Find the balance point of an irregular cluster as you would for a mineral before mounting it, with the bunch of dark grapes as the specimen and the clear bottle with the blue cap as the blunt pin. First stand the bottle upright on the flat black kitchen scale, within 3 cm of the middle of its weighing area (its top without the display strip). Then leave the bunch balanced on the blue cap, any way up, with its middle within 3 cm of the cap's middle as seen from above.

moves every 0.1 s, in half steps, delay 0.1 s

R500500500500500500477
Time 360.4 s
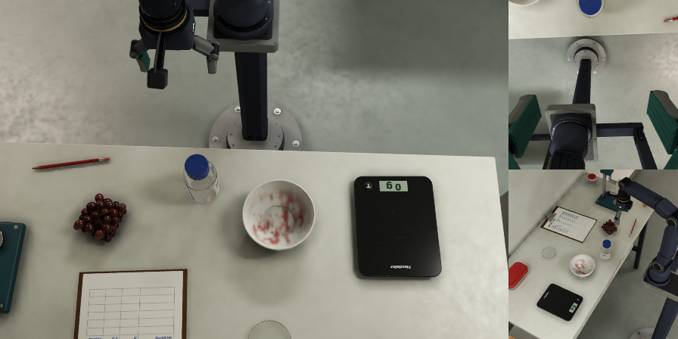C570 R467699371500600500400500503096e489645442

R501508496
R501520491
R502540482
R501560472
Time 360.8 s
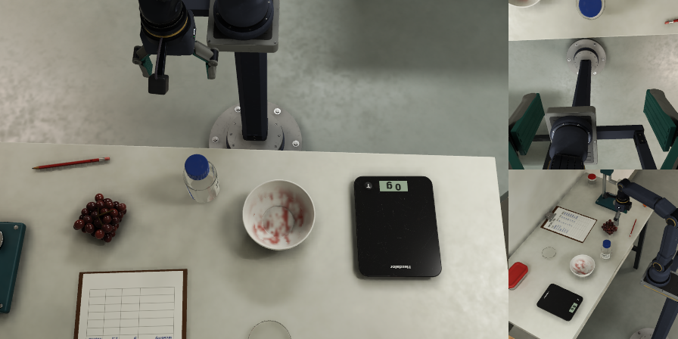C570 R467704368500600500400500503084e488645440

R503574466
R501584465
R501588465
R501588465
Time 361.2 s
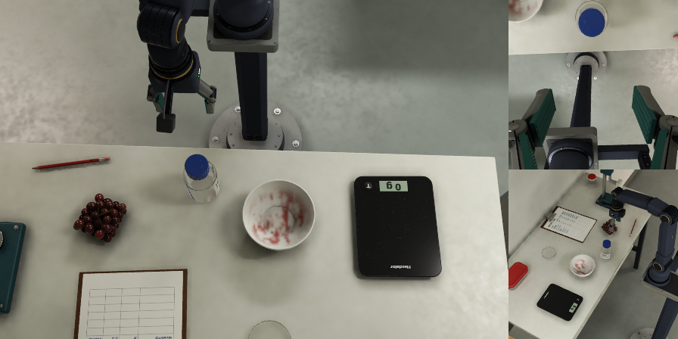C570 R467722361500600500400500503073e486646430

R502590468
R500592471
R501588477
R503582481
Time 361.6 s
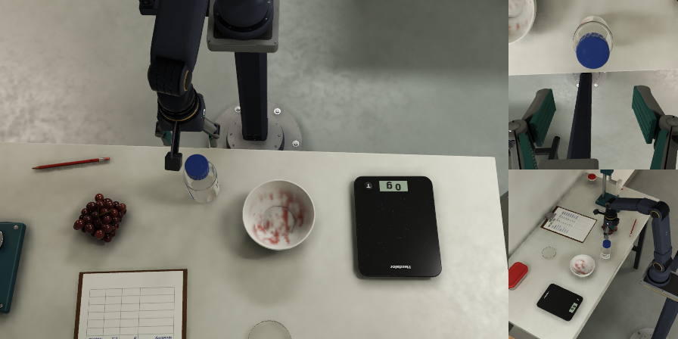C570 R467742354500600500400500503073e483649418

R503566485
R501544491
R499524497
hold
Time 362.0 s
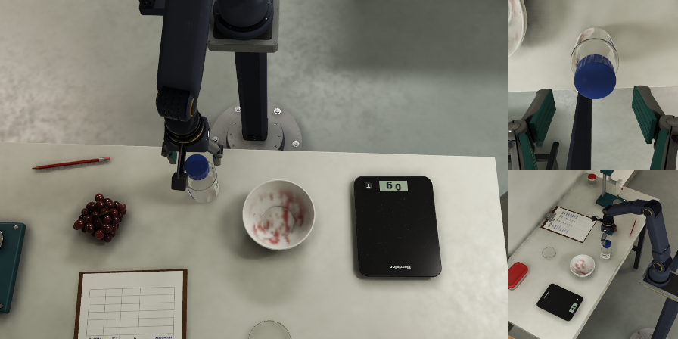C570 R468752352500600500400500503073e481652411

hold
R500502500
R500514500
R499528502
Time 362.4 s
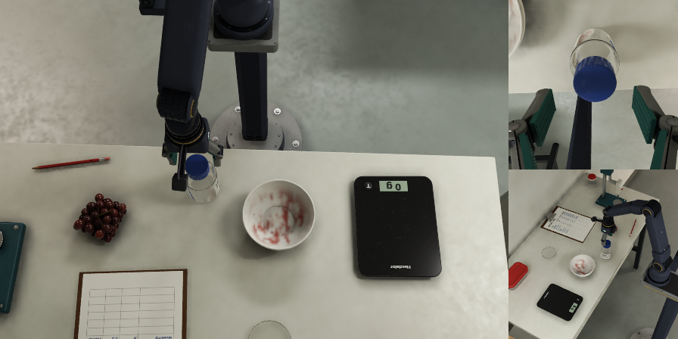C570 R468754352500600500400500503073e481652410

R498544503
R498554503
R499544504
R499528502
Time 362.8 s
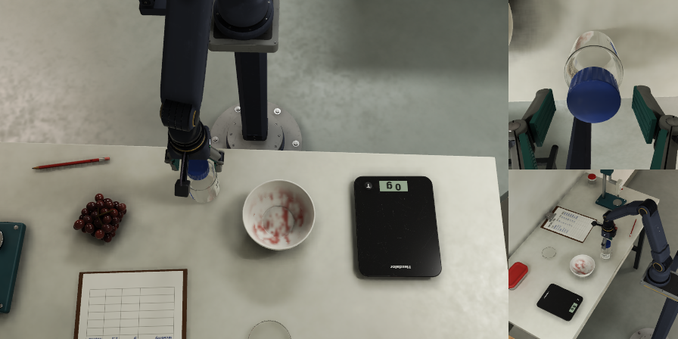C570 R467764353500600500400500503073e480655405

R500514500
hold
hold
R500500500500500500465
hold
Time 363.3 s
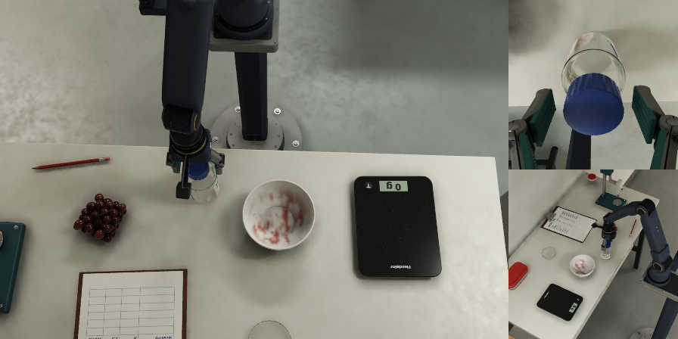C570 R467766353500600500400500503073e479655403

hold
hold
hold
hold
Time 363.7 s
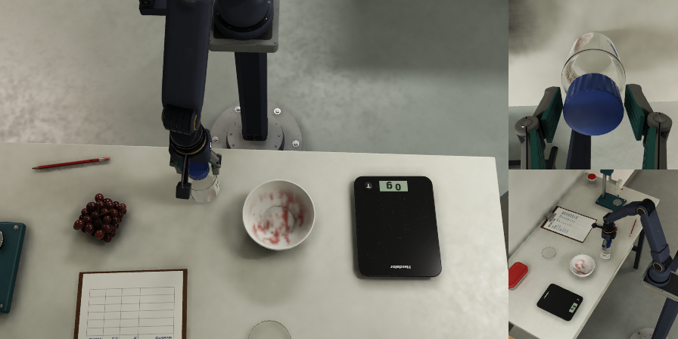C570 R467766353500600500400500503051e479655403

hold
hold
hold
R500500500500500500492
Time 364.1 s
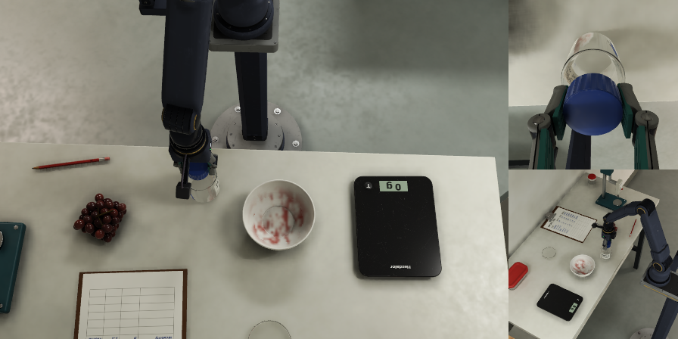C570 R467766353500600500400500503045e479655403

R500498500
R500488500
R500474500
R501456498
R501446498
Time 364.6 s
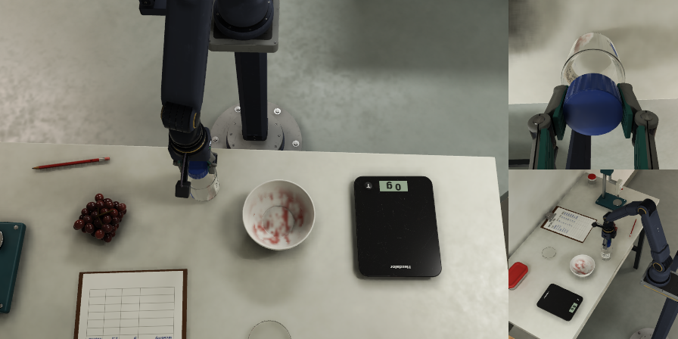C570 R467762353500600500400500503045e480653407

R501452498
R500468500
R499484502
hold
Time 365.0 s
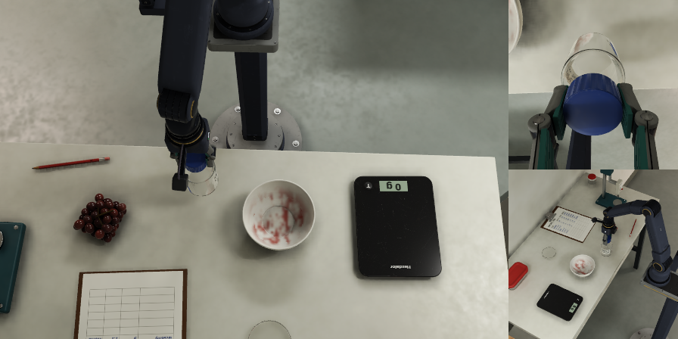C570 R468753353500600500400500503045e481651411

hold
hold
R501484498
R505464496
R524450492
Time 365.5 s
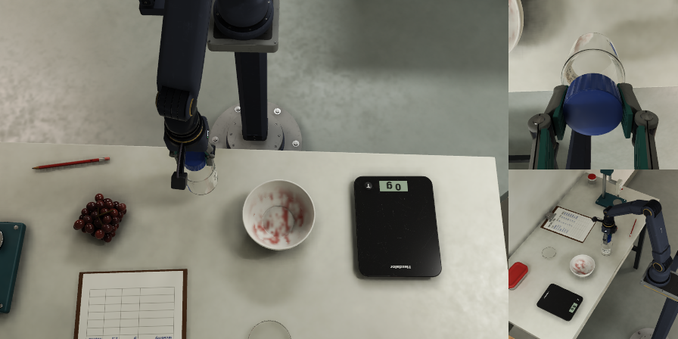C570 R468751353500600500400500503045e482651413

R551446488
R576456483
R592472479
R601488480
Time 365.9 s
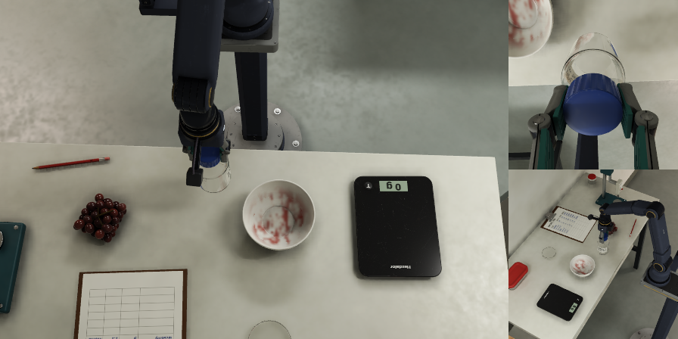C570 R480741350499600500400499503045e486650415

R604498480
R607500479
R608500478
R604502477
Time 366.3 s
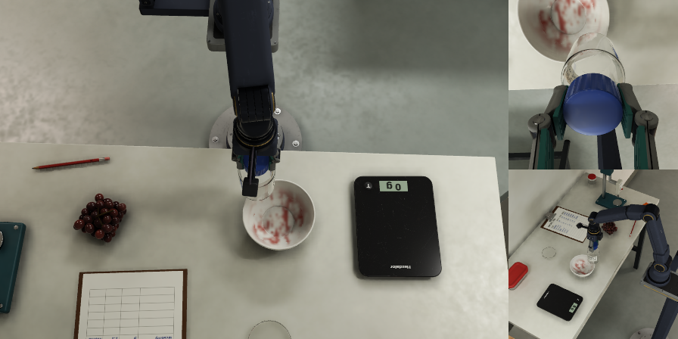C570 R500740346499600500400499503045e490651412

R597502475
R597502475
R600500475
R602498476
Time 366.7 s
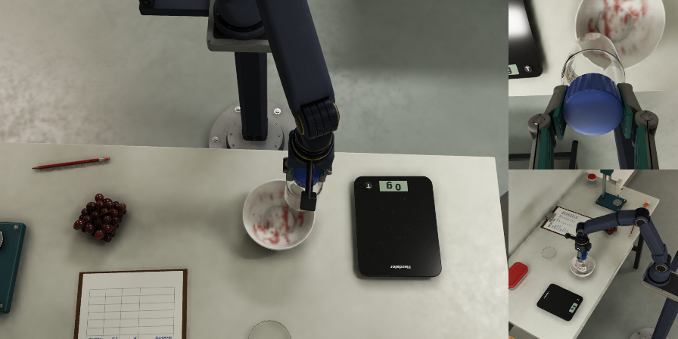C570 R526741339499600500400499503045e500657401

R601496478
R602498476
R600502472
R596516474
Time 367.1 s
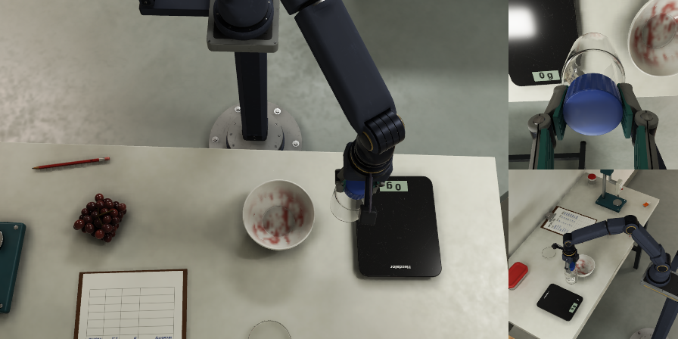C570 R548741334499600500400499503045e511665393

R591532478
R574548482
R553558485
R527552491
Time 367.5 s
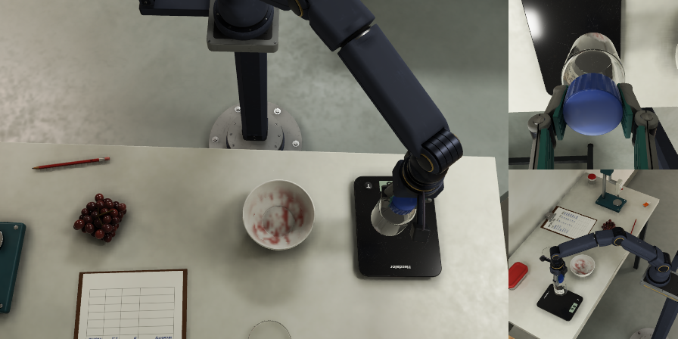C570 R566749329499600500400499503045e522678386

R508536496
R498518499
hold
hold
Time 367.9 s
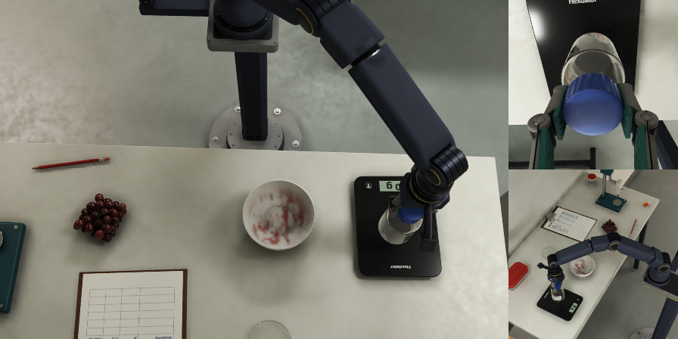C570 R568756328500600500400500503045e523680384

R500498500
R500500500
R499508502
R496516502
R497520501
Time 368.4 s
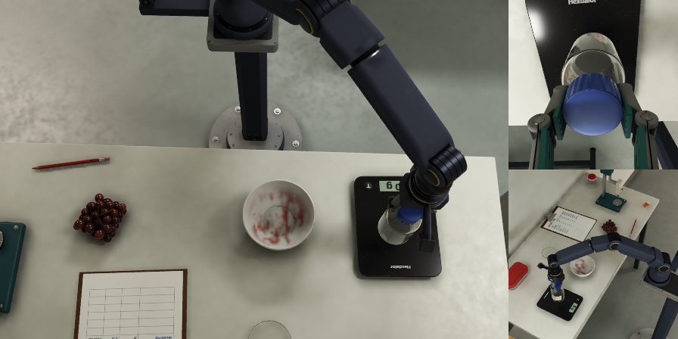C570 R568757329500600500400500503045e523680384

R500518500
R502516501
R502512501500500500521
R500506500
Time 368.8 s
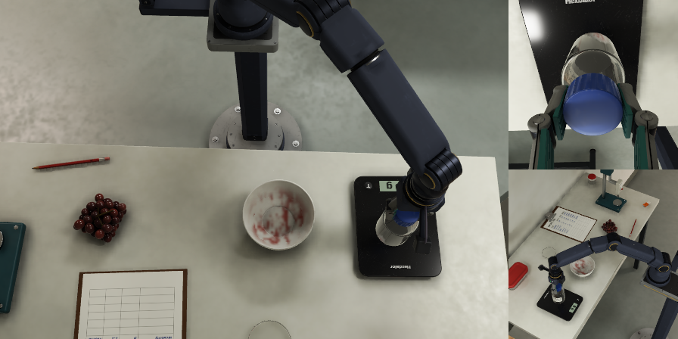C570 R568761329500600500400500503045e524681384

hold
hold
hold
hold
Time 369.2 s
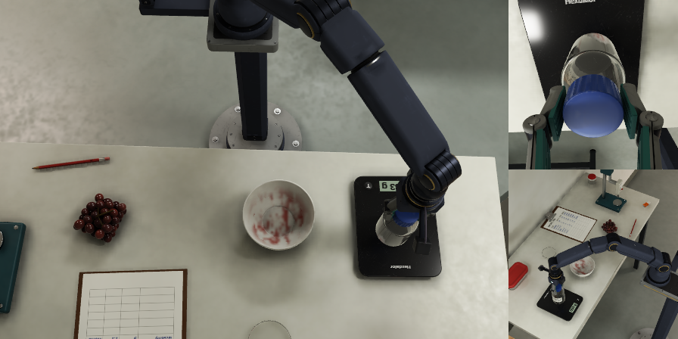C570 R568762329500600500400500503058e524681383

hold
hold
hold
hold
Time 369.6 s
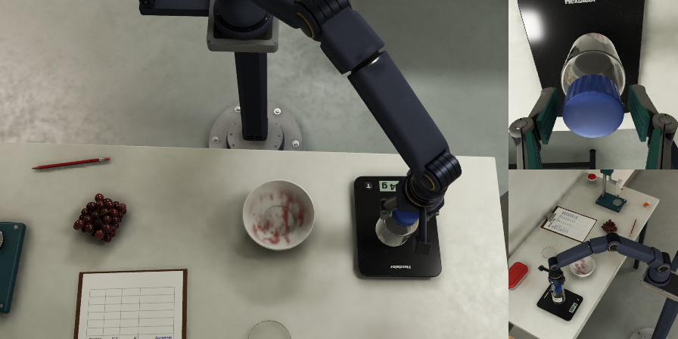C570 R568762329500600500400500503066e524681383

R497482501500500500530
R493462503
R479438503
R459424504500502500500
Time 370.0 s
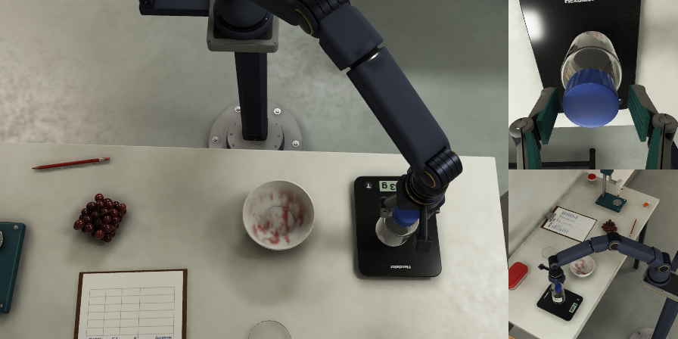C570 R567756329500600500400500503066e521677386

R428440503500504500500
R405468502500506500500
R393492499500506500500
R393506499502506501500
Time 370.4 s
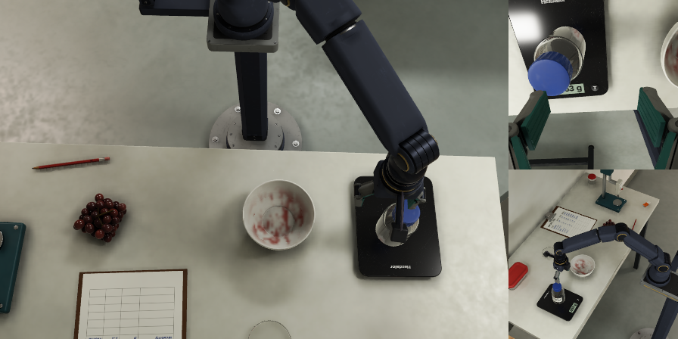C570 R550745330500600499400500506091e510666391

R392512501502508501500
R392512501500508500500
R391510503499508502500
R391510503501508503500
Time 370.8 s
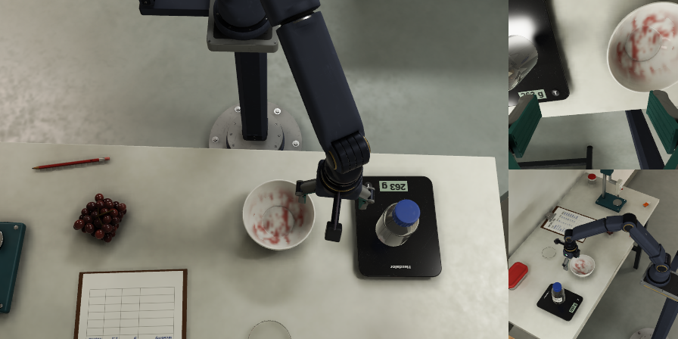C570 R526748330500600499401501512096e499661395

R392508504502508501500
R392508504500508500500
R389512501500508500500
R388516499502508501500
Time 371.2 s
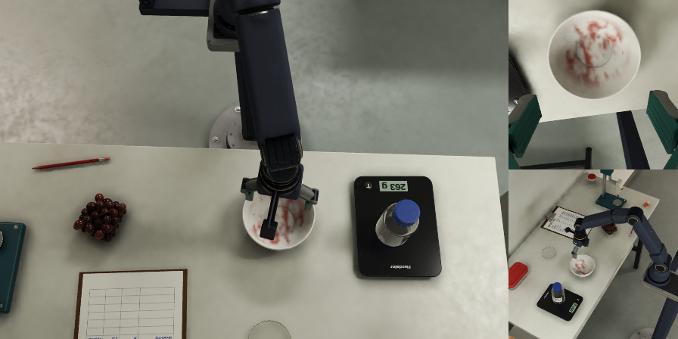C570 R505750331500600499401500517096e493659396

R393514499501508503500
R396510501499508502500
R395508503500508500500
R392510504502508501500
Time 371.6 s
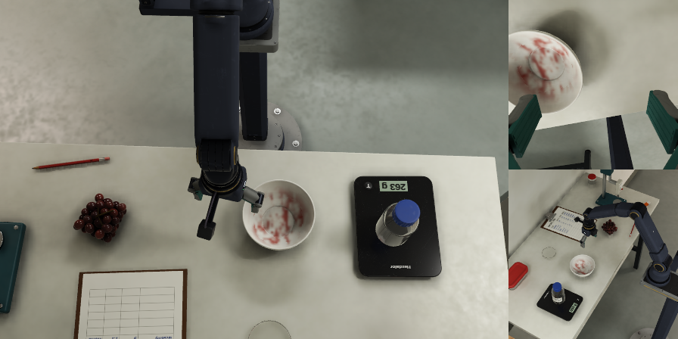C570 R478753331500600500403500524096e482659396

R392514504501508503500
R395516503499508502500e452514493
R394514502500508500500
R391512503500508500500
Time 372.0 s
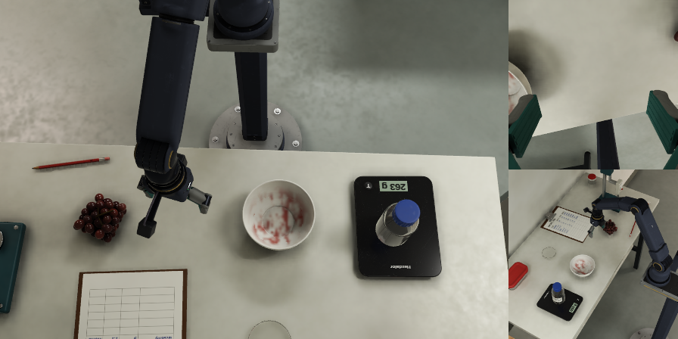C570 R455756332500600500404500529096e472663394

R390516504499508502500
R390522504499508502500
R396534501499508502500
R406546498500506500500
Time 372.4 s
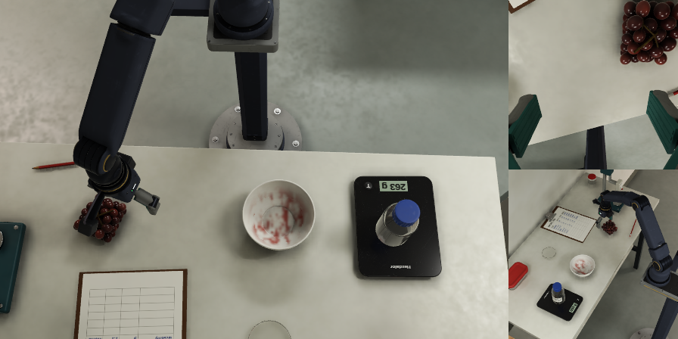C570 R431760333500600500406500535096e460670391

R423560497500506500500
R443568499
R468560501499502502500
R487544501
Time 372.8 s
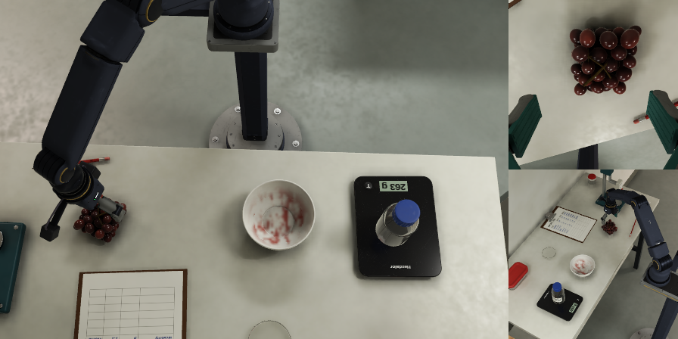C570 R415773333501600500408500538096e451680386

R498524499
hold
hold
hold
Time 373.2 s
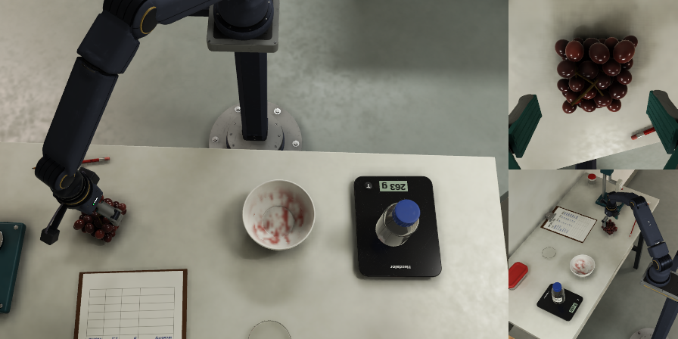C570 R414778333500600500408500539096e451682385

R500512500500502500500
R498526499
R498536499500502500500
R498538499
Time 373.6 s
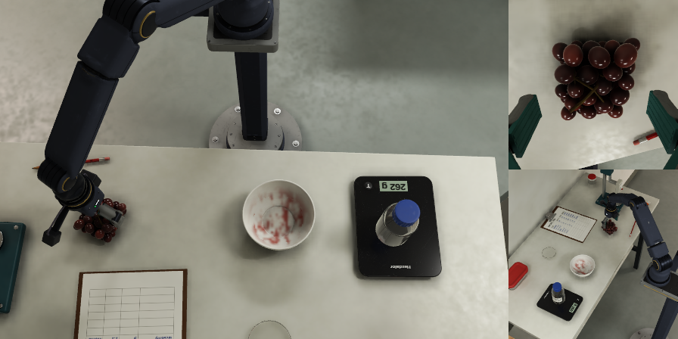C570 R414782333500600500408500540096e450684384

R500540500
R502540501
R502536501
R500528500
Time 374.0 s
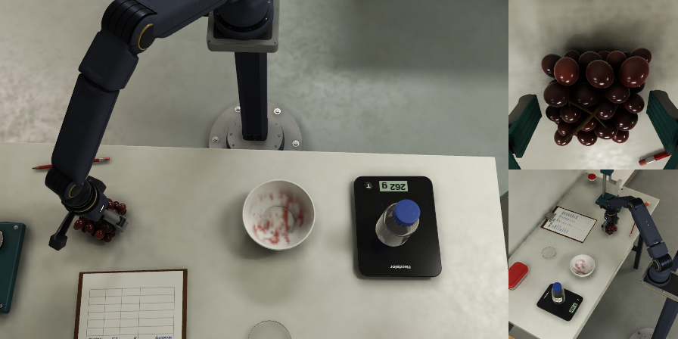C570 R414791333500600500408500540096e448689382

R498514499
R498504499
hold
R500500500500500500480
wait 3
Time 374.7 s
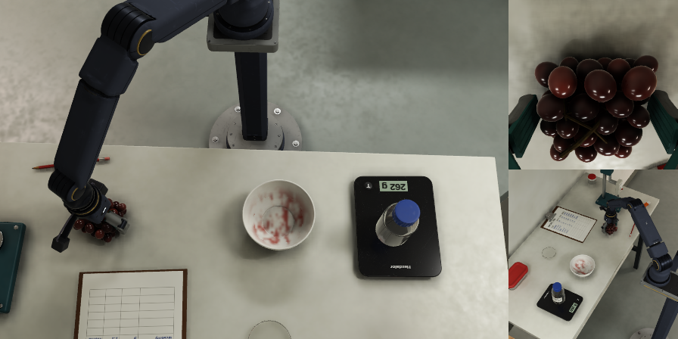C570 R414793333500600500408500540096e448690381

hold
hold
hold
hold
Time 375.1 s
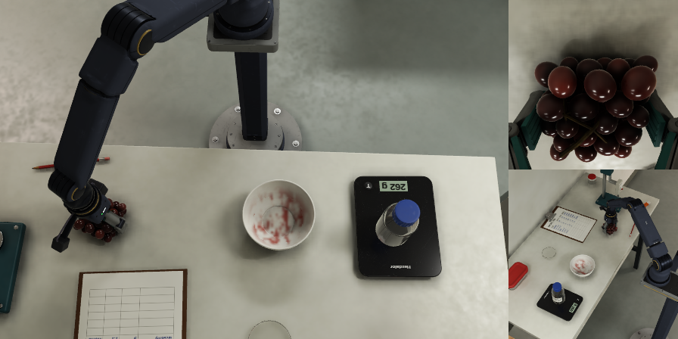C570 R414793333500600500408500540081e448690381

R502500501
R502488501
R499472502
R499456502
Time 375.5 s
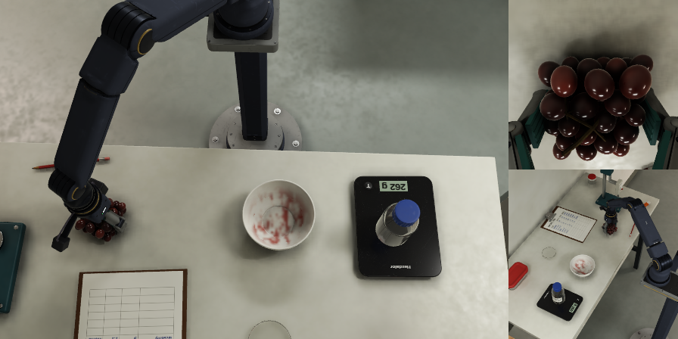C570 R414792333500600500408500540078e448689381

R501446503
R500454500
R500470500
R500486500
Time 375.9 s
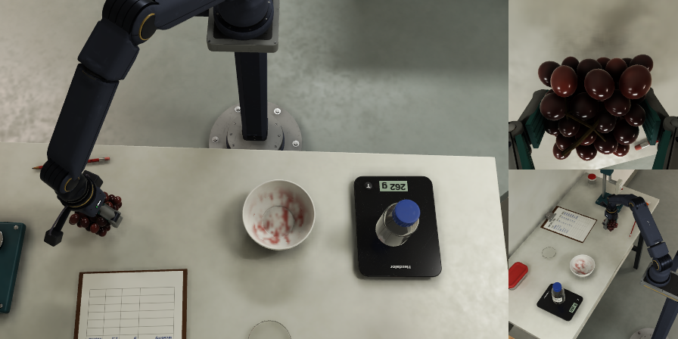C570 R414781333500600500408500540078e450683384

hold
hold
R500486500
R500468500
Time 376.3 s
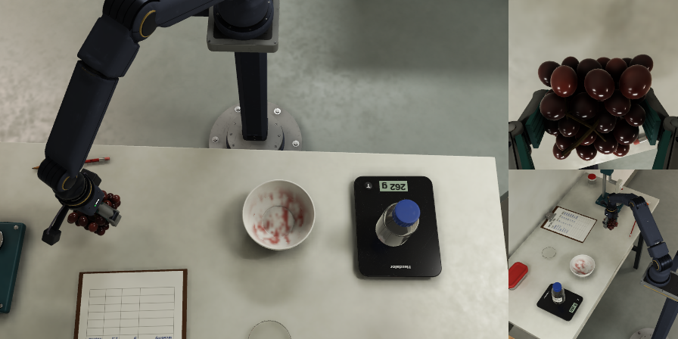C570 R414779334500600500408500540078e450682385

R507448500
R520436499
R537428498
R553426499
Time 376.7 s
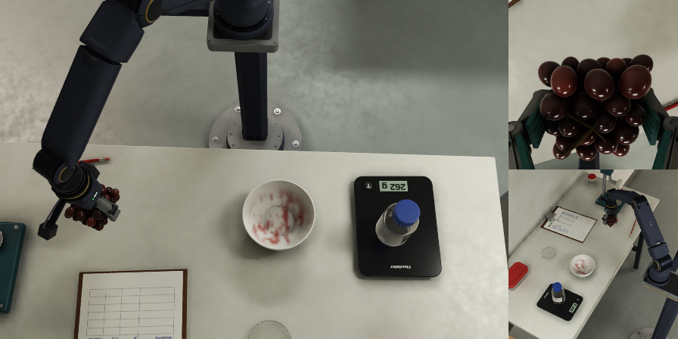C570 R419766333500600500408500540078e455675388

R573432498
R589442496
R598458497
R604472499
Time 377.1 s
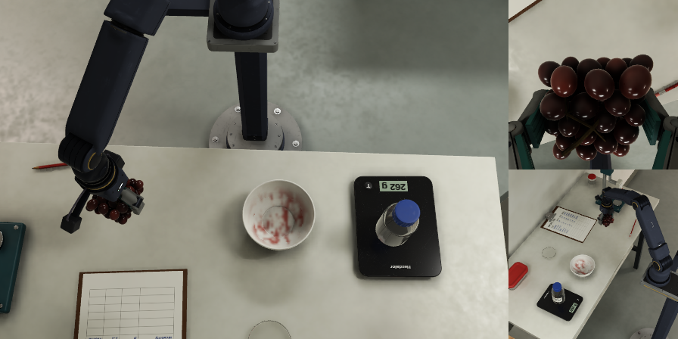C570 R437754333500600500408500540078e466665393

R606480498
R606484498
R606486498
R608486496
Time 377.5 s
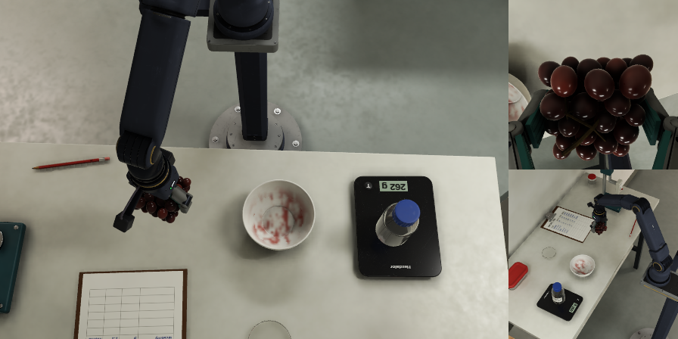C570 R458750332499600500408500540078e475660396

R605486497
R604484499
R605486497
R605486493500500500500
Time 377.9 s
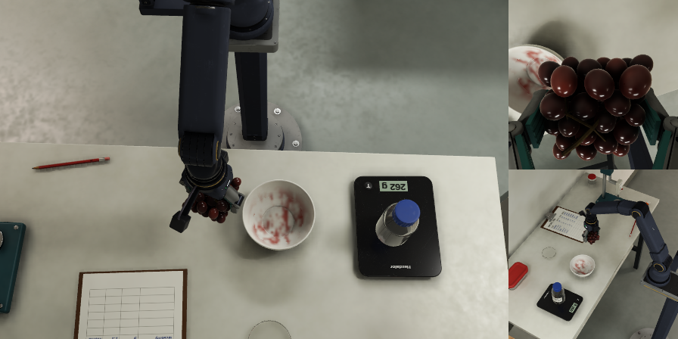C570 R484747331500600500408500540078e486658398

R608484492
R610482496
R609484497
R606490498
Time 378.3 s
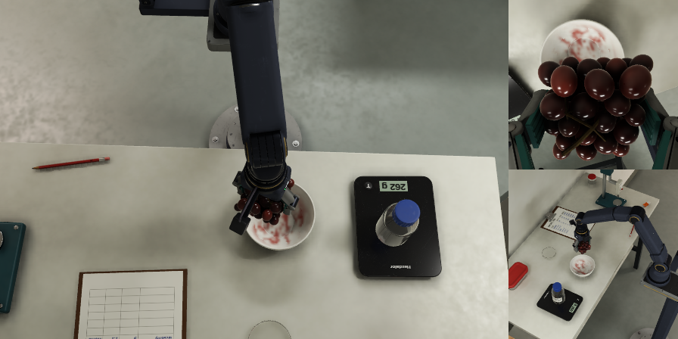C570 R508744330499600500408499540078e495658398

R604492494
R603490493
R603488493
R604486494
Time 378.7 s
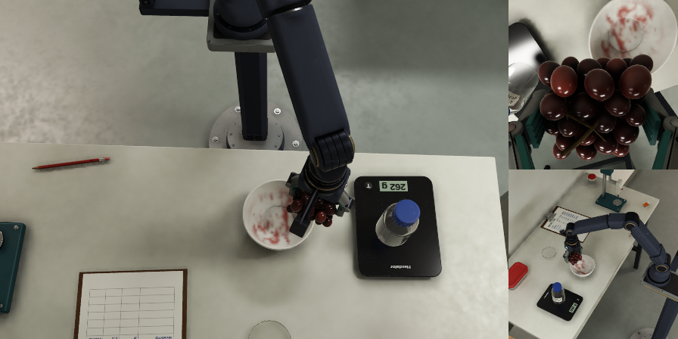C570 R531741329499600500408499540078e504662394

R602488498
R602490502
R603496500
R599502498
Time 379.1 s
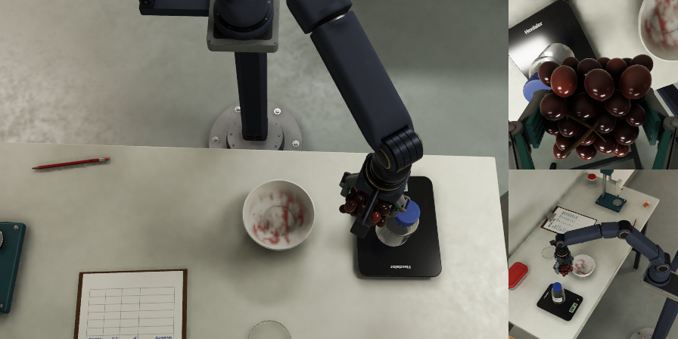C570 R554740328499600500408499540078e515669390

R582516499
R560526499
R536528500
R517522499
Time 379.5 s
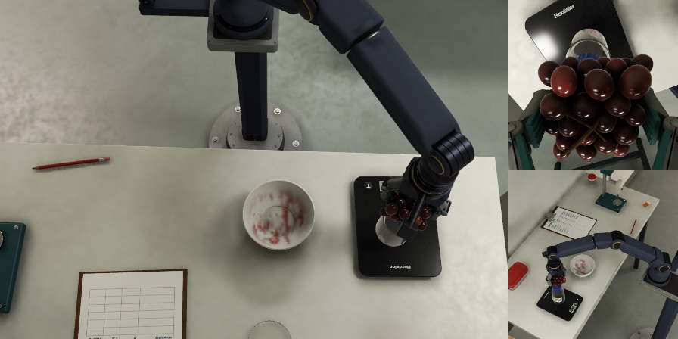C570 R567744328499600500408499540078e523676387

R506512499
R500504500
hold
hold
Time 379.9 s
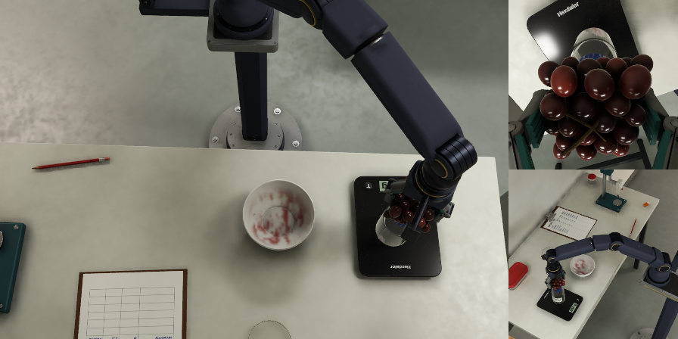C570 R568746328499600500408500540078e524678387

R498510499
R498522499
R500524500
R500522500
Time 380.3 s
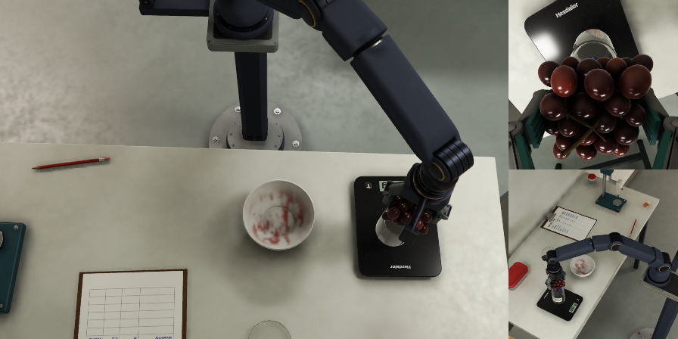C570 R568750328500600500408500540078e524678386

R500518500
R501514498500500500519
R501508498
R500504500
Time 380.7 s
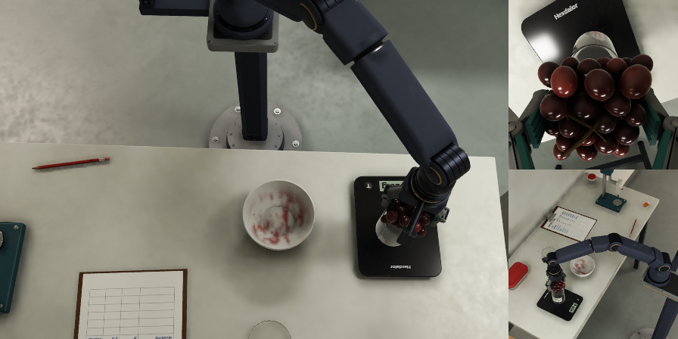C570 R568753328499600500408500540078e525679386

hold
hold
hold
hold
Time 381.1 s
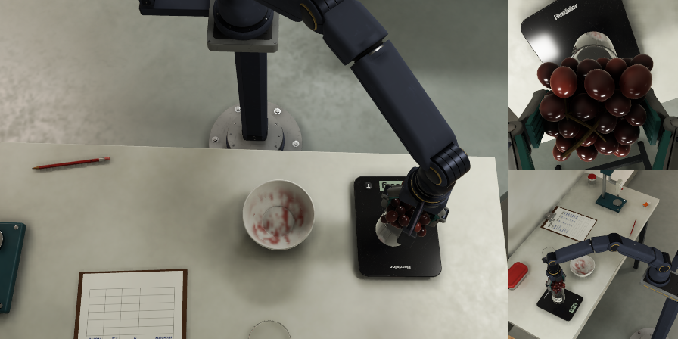C570 R568753328499600500408499540078e525679386

hold
hold
hold
hold
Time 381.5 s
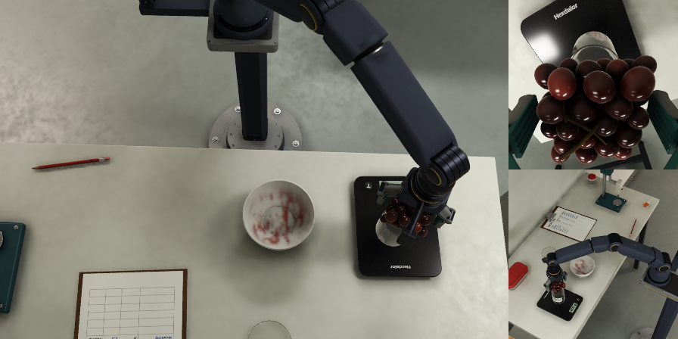C570 R568753328500600500408500540096e525679385

hold
R500488500
R500474500
R500462500
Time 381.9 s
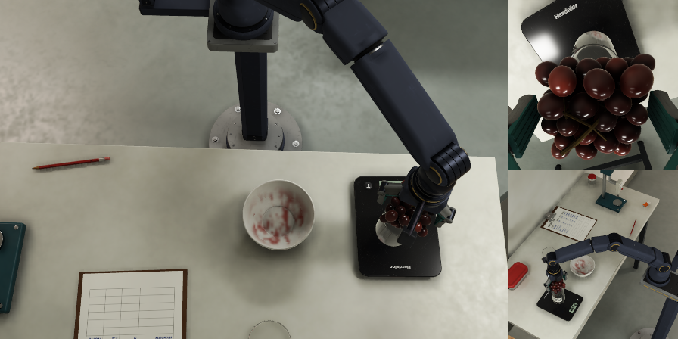C570 R568751328500600500408500540096e524679386

R500454500
R501444498
R501438498
R501436498
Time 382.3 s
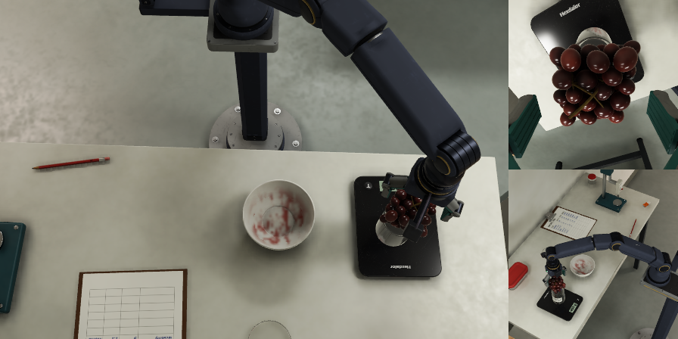C570 R568739327500600500408500540096e524677387

R500440500
R499452502
R499468502
R501486503
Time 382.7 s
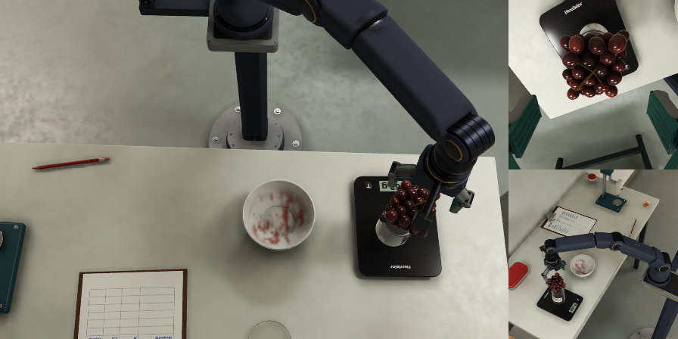C570 R568728328500600500408500540096e524677387

hold
R500500500
hold
hold
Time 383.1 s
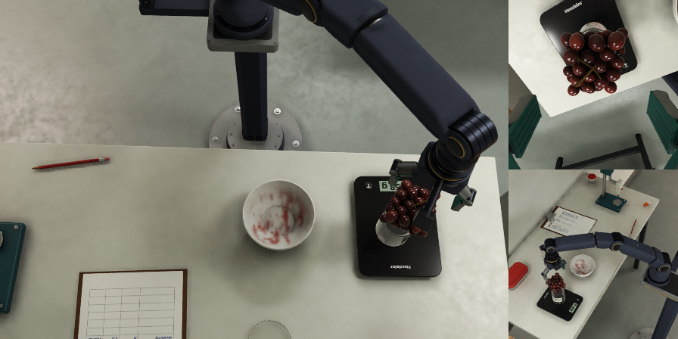C570 R568727328500600500408500540096e524677387

hold
hold
hold
hold
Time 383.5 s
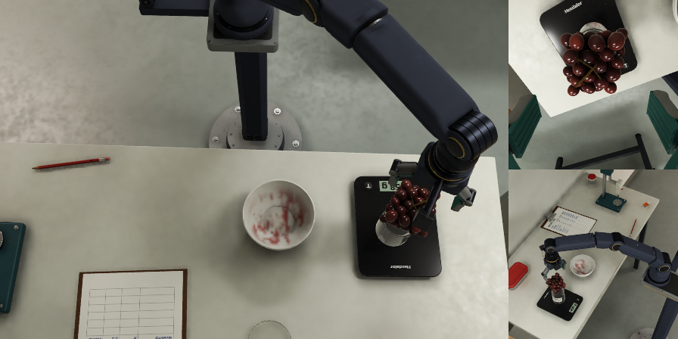C570 R568727328500600500408500540096e524677387

hold
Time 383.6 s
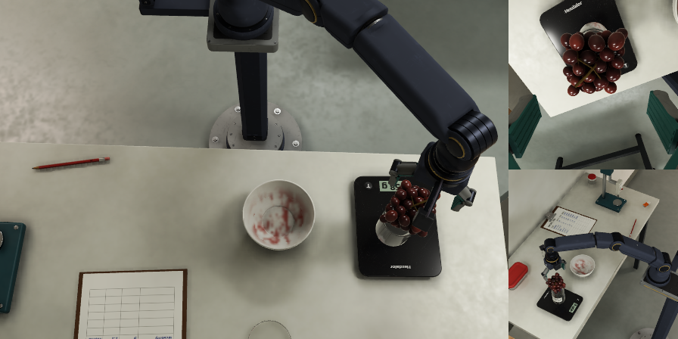C570 R568727328500600500408500540096e524677387

hold
hold
hold
hold
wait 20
done
